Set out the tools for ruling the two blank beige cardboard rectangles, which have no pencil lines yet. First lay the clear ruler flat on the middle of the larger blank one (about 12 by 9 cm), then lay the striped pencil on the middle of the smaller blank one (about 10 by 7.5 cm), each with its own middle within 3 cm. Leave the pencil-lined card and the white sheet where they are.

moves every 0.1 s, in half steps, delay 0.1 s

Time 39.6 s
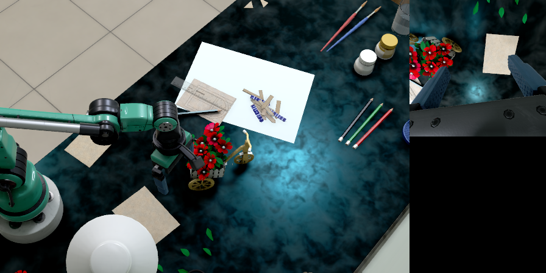C559 R500761382511599494444501417076

hold
R500500509
R503502523502500501495
R507506549
R510508576503498503496
R513510597503496503500
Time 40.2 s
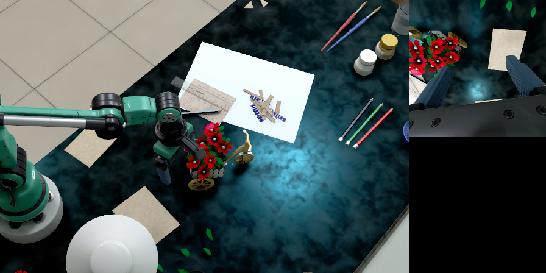C559 R501762391510599495444501417067

R515510607503496503495
R515512611503498503500
R513512610502498505496
R515514611502498505500
R517516612502496505494
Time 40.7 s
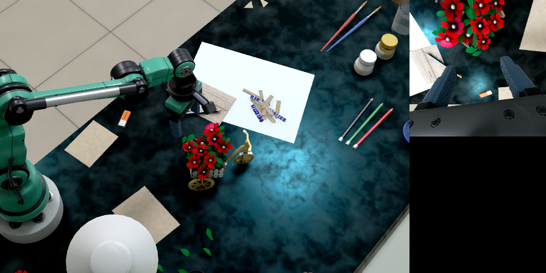C559 R505765419506600496447500415058

R517526606503496503500
R520540600503496503495
R520554594505498504500
R522564590504498506497
R520568579
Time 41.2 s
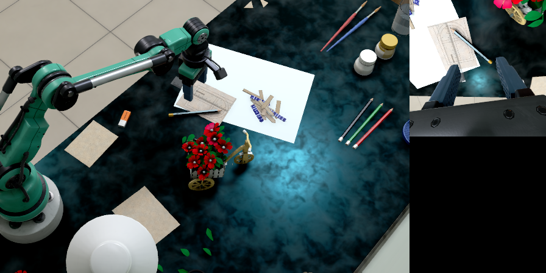C559 R510776445502600499449500414044

R519568567503498503500
R515568552
R510566533502498501500
R505554518
R502536510
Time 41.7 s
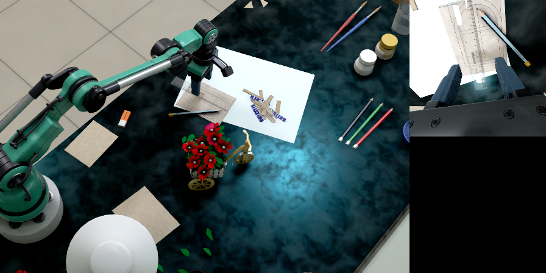C559 R514792456500600500450500413044

R500520504
R501508503
hold
R500500500
hold
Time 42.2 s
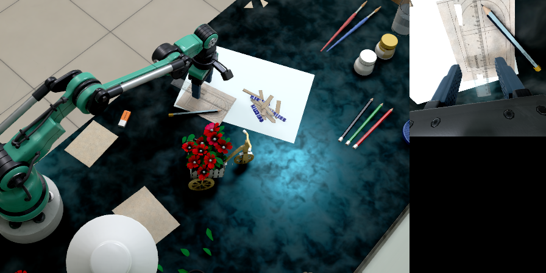C559 R514795457500600500450500413044

hold
R500506500
R500516500
R499524502
R501528503
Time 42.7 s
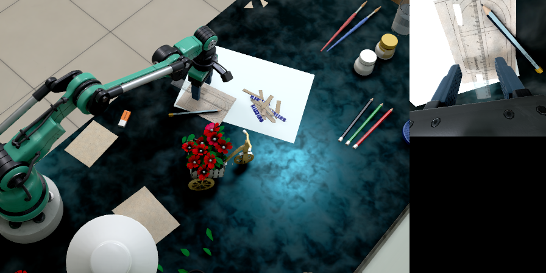C559 R514798457500600500450500413044

R501524503
R500516500
hold
R500502500
R500500500500500500495
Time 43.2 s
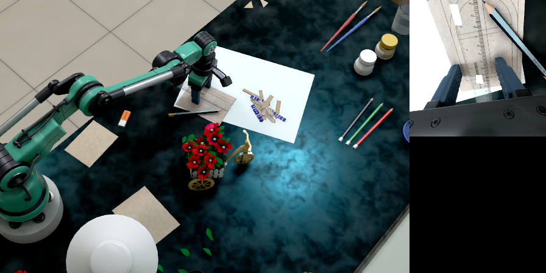C559 R514801457500600500450500413044

hold
R500502500500500500495
hold
hold
R500500500500500500495
hold
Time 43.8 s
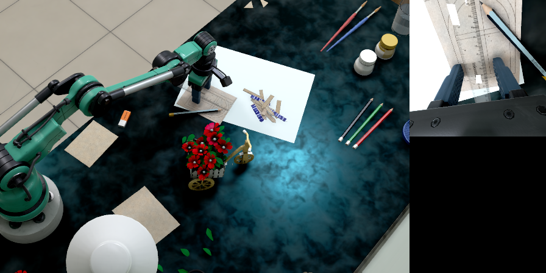C559 R514801457500600500450500413039

R500500500500500500495
hold
hold
R500500500500500500495
hold
R500500500500500500495
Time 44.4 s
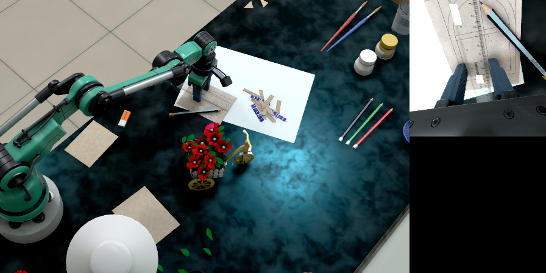C559 R514801457500600500450500413029

hold
R500500500500500500495
hold
R500500500500500500495
R500500500500500500504
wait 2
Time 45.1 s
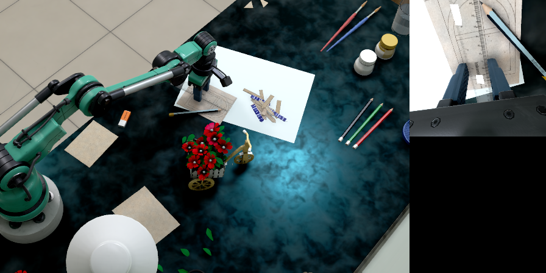C559 R514801457500600500450500413025

hold
R500494500
R498484499
R493466497
R487454494
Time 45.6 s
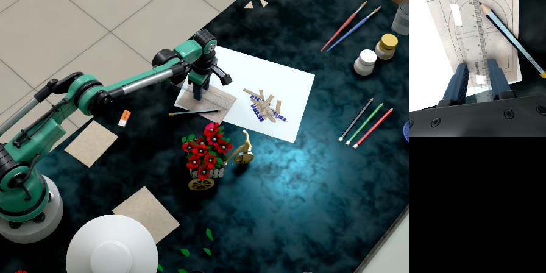C559 R513798457500600500450500413025

R485452494
R489464495
R493478497
hold
hold
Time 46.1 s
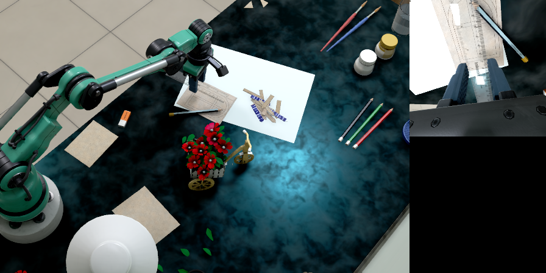C559 R511790456500600500450500413025

hold
hold
hold
hold
hold
hold
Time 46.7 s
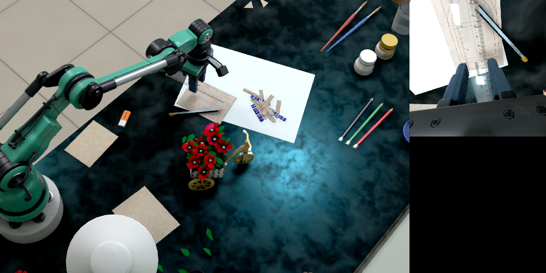C559 R511790456500600500450500413025

hold
hold
hold
hold
hold
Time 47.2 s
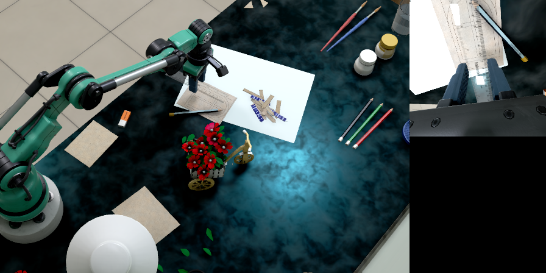C559 R511790456500600500450500413025

hold
hold
hold
hold
hold
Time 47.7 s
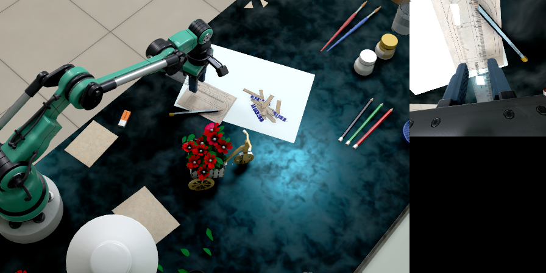C559 R511790456500600500450500413025

hold
hold
hold
hold
hold
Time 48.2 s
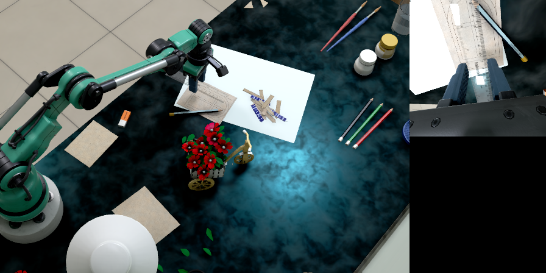C559 R511790456500600500450500413025

hold
hold
hold
hold
hold
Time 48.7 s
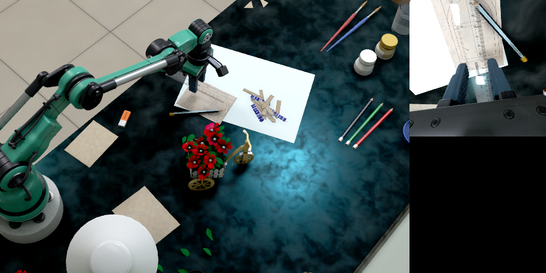C559 R511790456500600500450500413025

hold
hold
hold
hold
hold
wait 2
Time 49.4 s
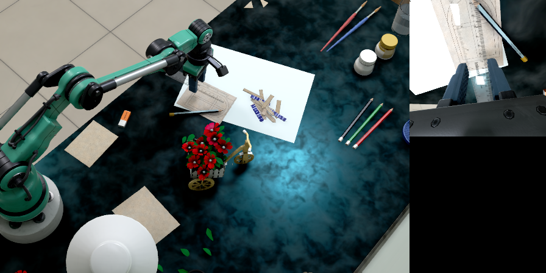C559 R511790456500600500450500413025

hold
hold
hold
hold
hold
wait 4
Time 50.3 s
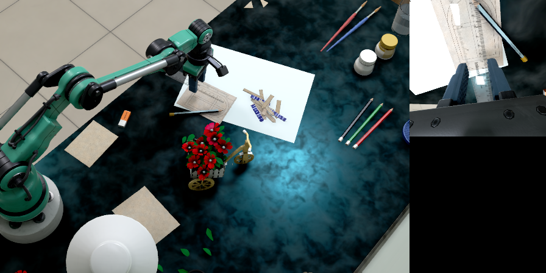C559 R511790456500600500450500413025

hold
hold
hold
hold
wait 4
R492498492500502500500
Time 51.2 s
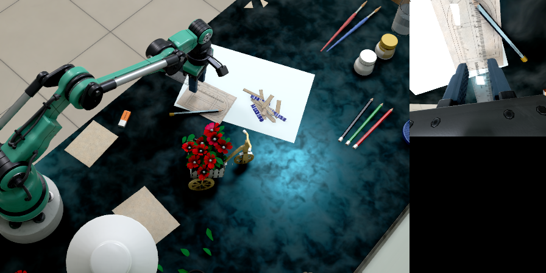C559 R511790456500600500450500413025

R480496485
R464494473500504500500
R448492460500506500500
R432490446499508502500
R421488440499510502500
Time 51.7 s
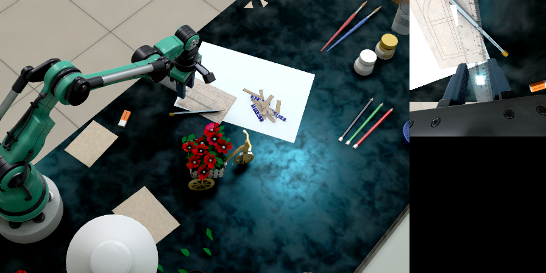C559 R500789448500600500446501416025

R421486435499510502500
R424488430500510500500
R431490422500510500500
R441494415499512502500
R454496410499512502500
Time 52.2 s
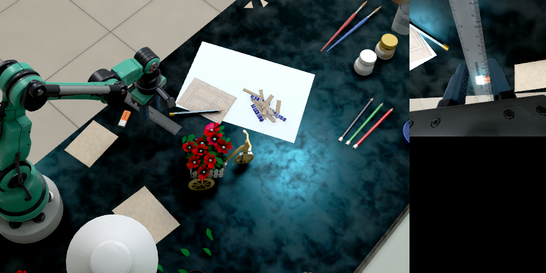C559 R482786429500600501439501421025

R461500403497512501500
R474504399497512501500
R487508399500512500500
R502510400500510500500
R514514402498510499500
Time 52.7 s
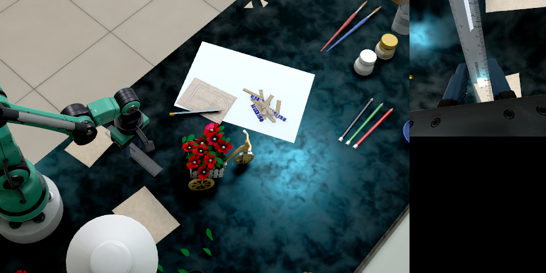C559 R476787404500600501431501428025

R523518406497510501500
R529522408498510499500
R529526419498508499500
R526528431498506499500
R519528445
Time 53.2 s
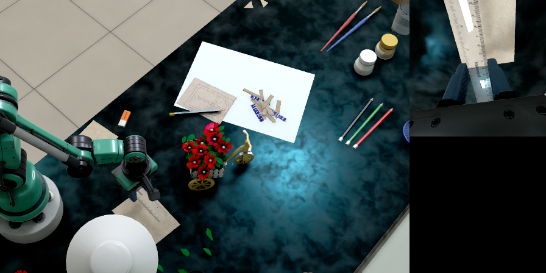C559 R482793383500600500426500433025

R515526461
R510520478500500500500
R506514485
hold
hold
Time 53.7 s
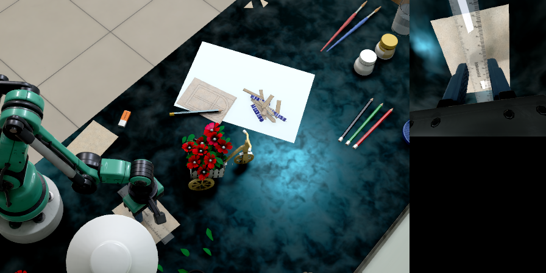C559 R484798377500600500425500434025

hold
hold
hold
hold
hold
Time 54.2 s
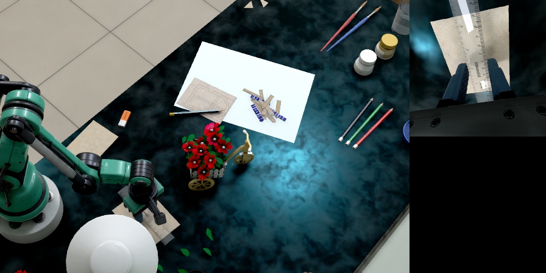C559 R484798377500600500425500434025

hold
hold
hold
hold
hold
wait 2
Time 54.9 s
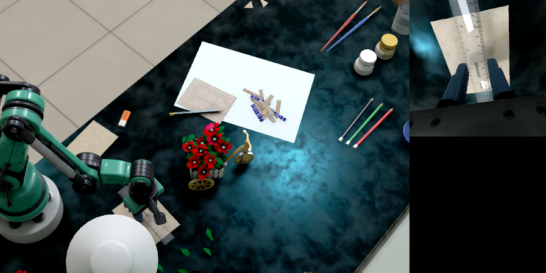C559 R484798377500600500425500434025

hold
hold
hold
hold
hold
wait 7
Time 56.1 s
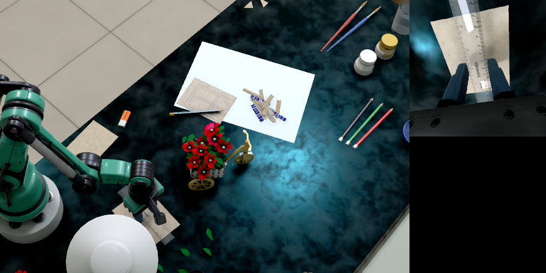C559 R484798377500600500425500434025

hold
hold
hold
hold
hold
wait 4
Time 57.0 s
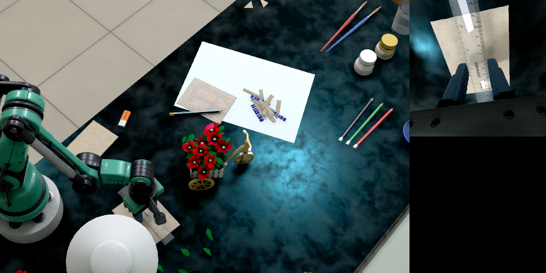C559 R484798377500600500425500434025

hold
hold
hold
hold
hold
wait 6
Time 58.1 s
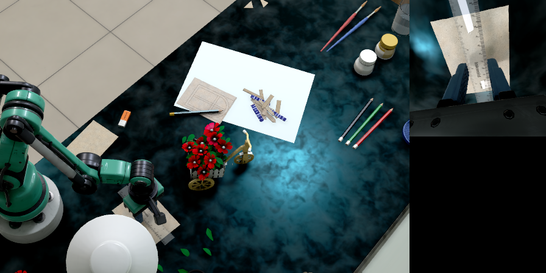C559 R484798377500600500425500434025

hold
hold
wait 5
R500506500
R500512500
R500516500
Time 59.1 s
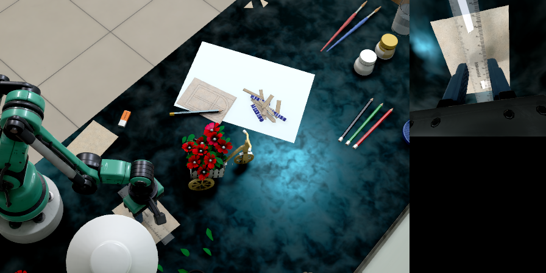C559 R484798377500600500425500434025

R500516500
R500514500
R500508500500500500515
R500502500500500500510
hold
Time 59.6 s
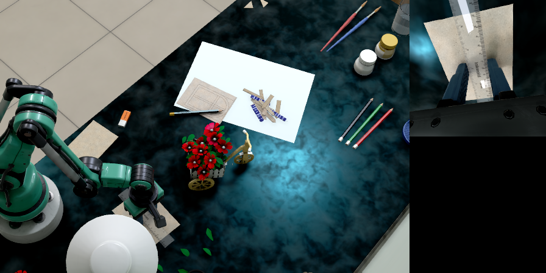C559 R484801377500600500425500434026

hold
hold
hold
hold
hold
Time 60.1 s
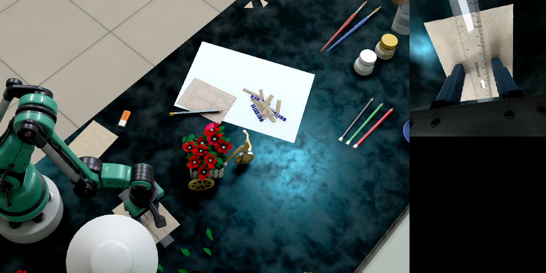C559 R484801377500600500425500434035

hold
hold
hold
hold
R500494500
R499486502
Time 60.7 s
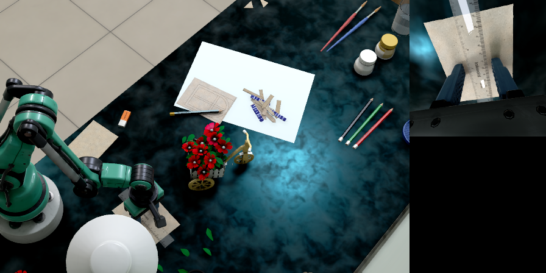C559 R484801377500600500425500434035

R495472511500498500500
R494458524500494500500
R489452545500488500500
R485454565500482500500
R481464583500476500500
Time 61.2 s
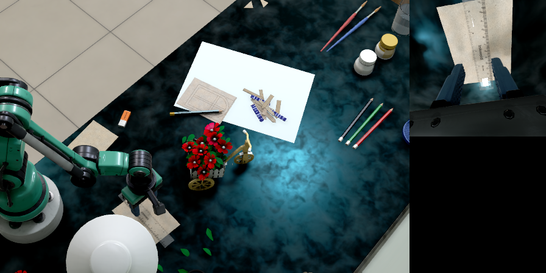C559 R482792383500600500429500429035

R481472594500472500500
R487482601502470501500
R498488601502468501500
R518492599502466501500
R536494594500466500500
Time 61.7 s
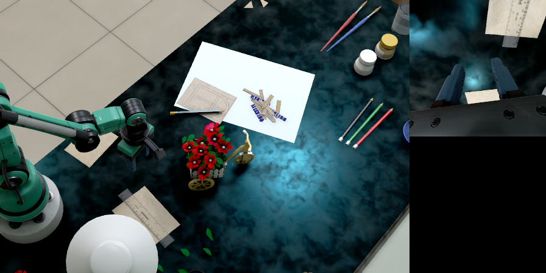C559 R480786408500600500450500413035

R552498592500466500500
R561502590502464501500
R565504581503464499500
R571508572503464499500
R574512560501464498500
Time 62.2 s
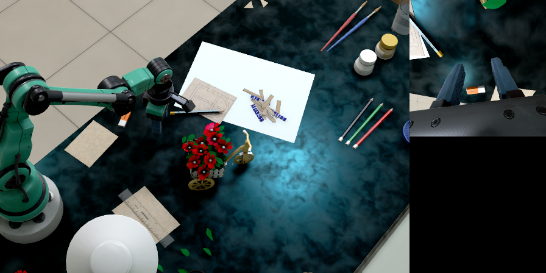C559 R493786430500600500479500402035

R577514553500464500500
R575518543500466500500
R569524537503472499500
R556528526503480499500
R543530521501486498500
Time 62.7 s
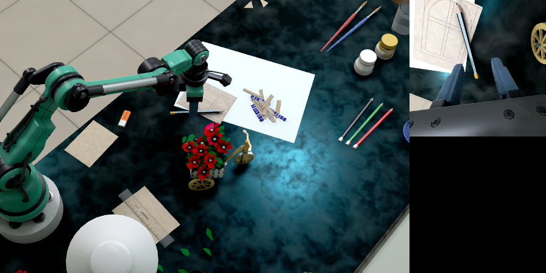C559 R512790442500600500507500400035

R528526512
R515518506500498500500
R506510501
hold
hold
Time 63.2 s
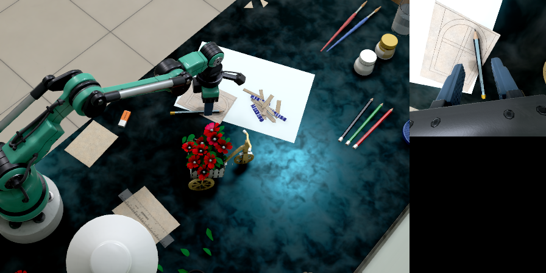C559 R517795444500600500512500401035

hold
hold
hold
hold
hold
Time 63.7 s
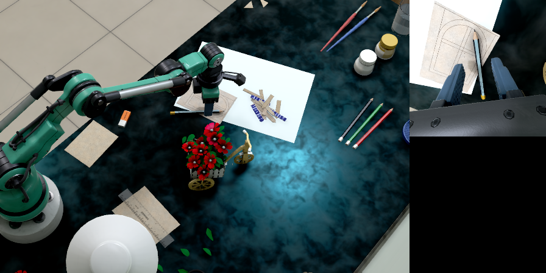C559 R517795444500600500511500401035

hold
hold
hold
hold
hold
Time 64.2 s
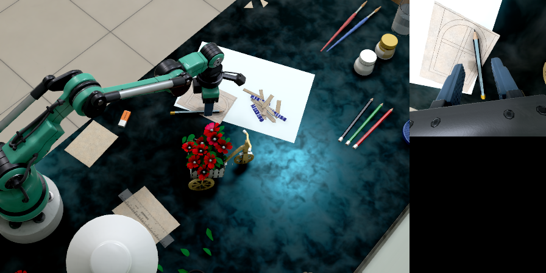C559 R517795444500600500511500401035

hold
hold
hold
hold
hold
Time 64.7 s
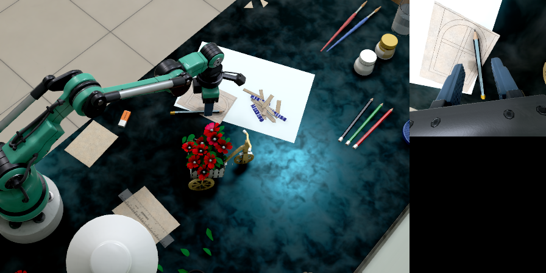C559 R517795444500600500511500401035

hold
hold
hold
hold
R502510501500504500500
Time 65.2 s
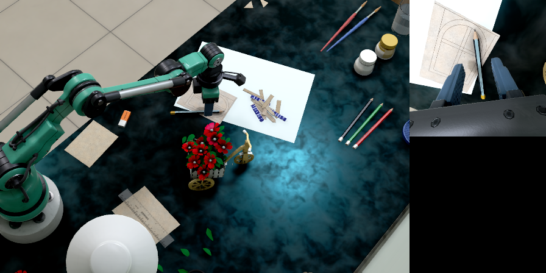C559 R517795444500600500511500401035

R504520500500508500500
R505526498500510500500
R503528497500508500500
R501520498
R501510498500502500500
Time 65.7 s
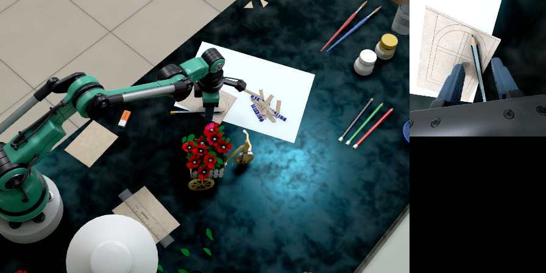C559 R517800444500600500505500400035

R500504500
hold
hold
R500500500500500500495
hold
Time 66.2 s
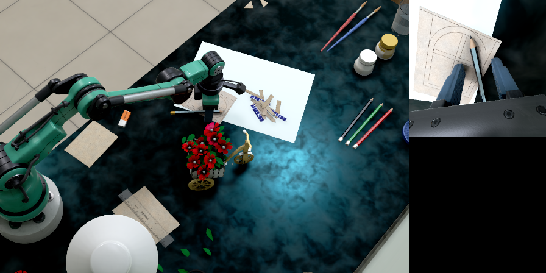C559 R517801444500600500505500400035

R500500500500500500495
hold
R500500500500500500495
hold
hold
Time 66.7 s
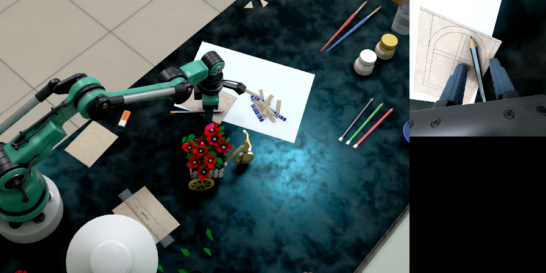C559 R517801444500600500505500400030

hold
R500500500500500500495
hold
R500500500500500500495
hold
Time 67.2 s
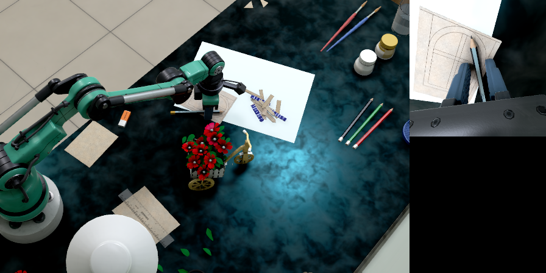C559 R517801444500600500505500400015

R500500500500500500495
hold
R500500500500500500497
hold
hold
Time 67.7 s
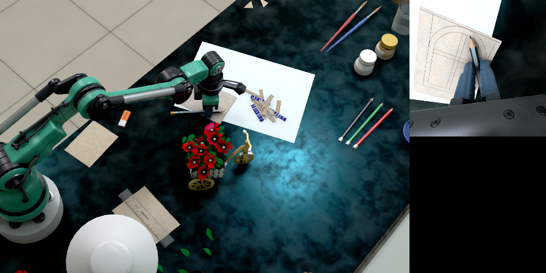C559 R517801444500600500505500400007

hold
R500492500500500500497
R498484499
R492468499
R485456500
R483456499
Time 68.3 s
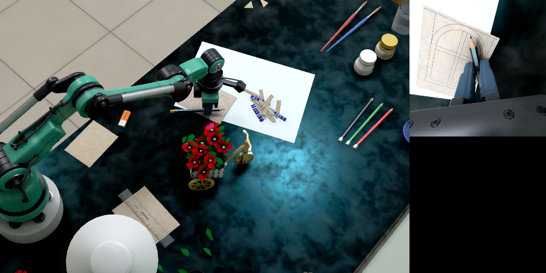C559 R516797444500600500505500400007

R485466500
R491482500
R497494501
hold
hold
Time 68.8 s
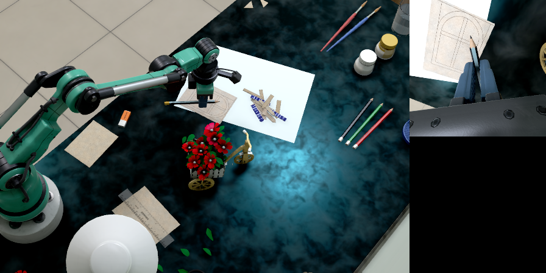C559 R514791444500600500505500400007

R489500495500496500500
R474500491500490500500
R448502484500482500500
R427502477500474500500
R410502472499468502500
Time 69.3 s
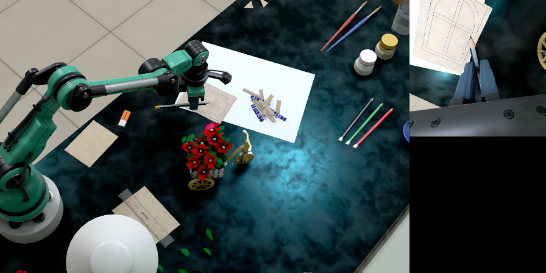C559 R504791441500600500517500401007

R402500470499464502500
R396500468499462502500
R394502467499462502500
R397504466499462502500
R401504468499464502500
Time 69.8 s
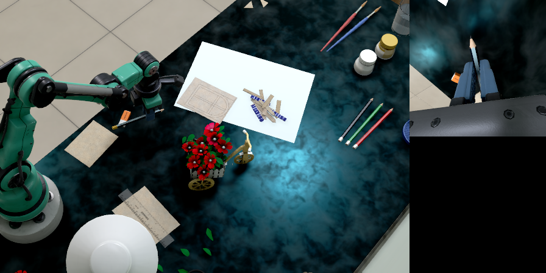C559 R478791433500600499547500412007

R408508471499468502500
R415514474499474502500
R433520478499480502500
R449524482499486502500
R465520489
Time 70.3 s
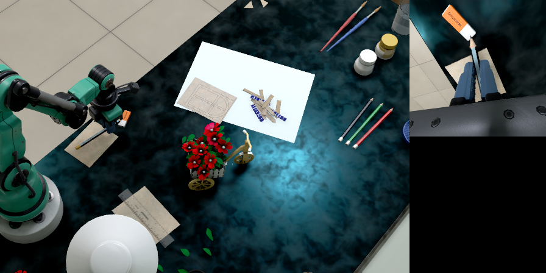C559 R459795427499600499565500424007

R477514492500496500500
hold
R498502499
hold
hold
R500506500
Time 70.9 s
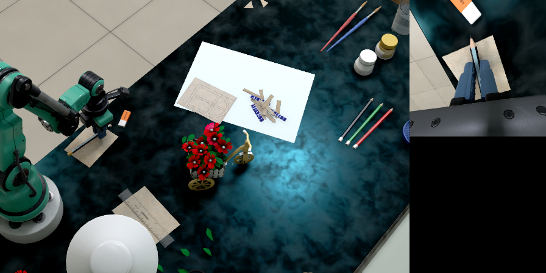C559 R456797426499600499566500425007

R500512500
R500516500
R500518500
R500512500
R500506500500500500513
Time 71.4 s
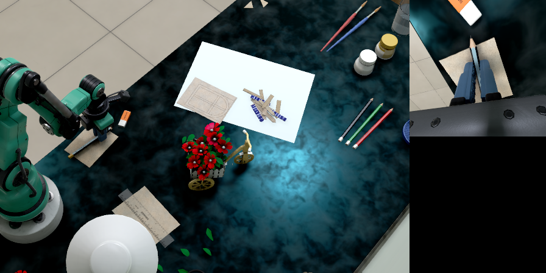C559 R456801426499600499566500425007

R500502500
hold
hold
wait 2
R500494500
R500486500500500500506
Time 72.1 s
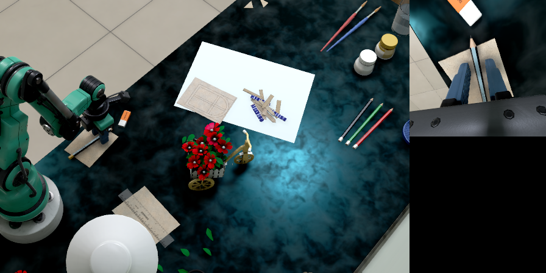C559 R456801426499600499566500425020

R501470503503500499500
R507454505504500495526
R515440511509500489500
R521428518514500482522
R524422521520500480500
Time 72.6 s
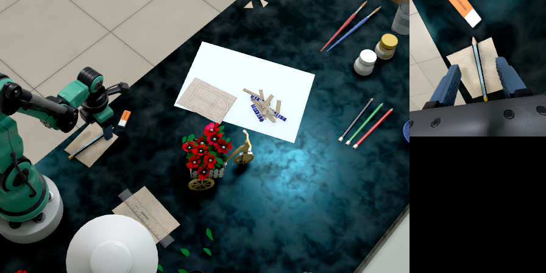C559 R458790427504600503566500425056

R526424520520500480509
R521440516515500485500
R515460511509500489500
R508480508505500493500
hold
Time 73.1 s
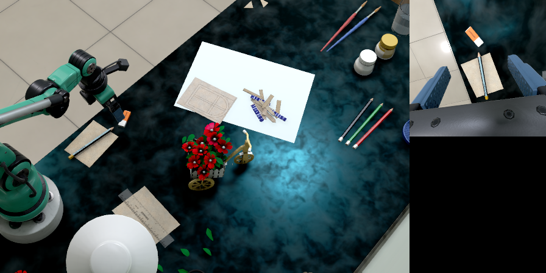C559 R463775431518597516566500425076

hold
hold
hold
hold
hold
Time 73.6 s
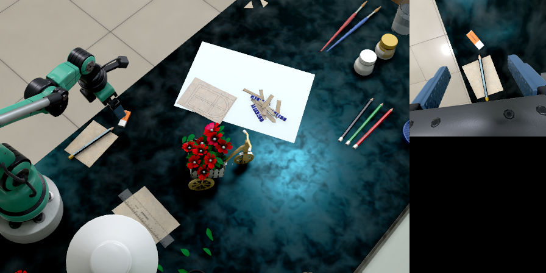C559 R463775432518597516566500425076

hold
hold
hold
hold
hold
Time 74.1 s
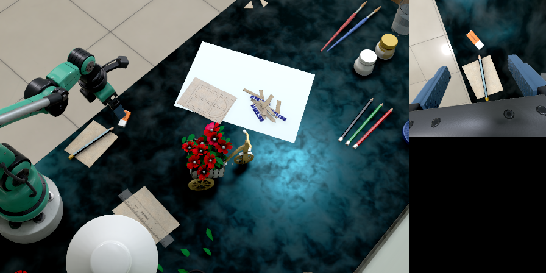C559 R463775432518597516566500425076

done
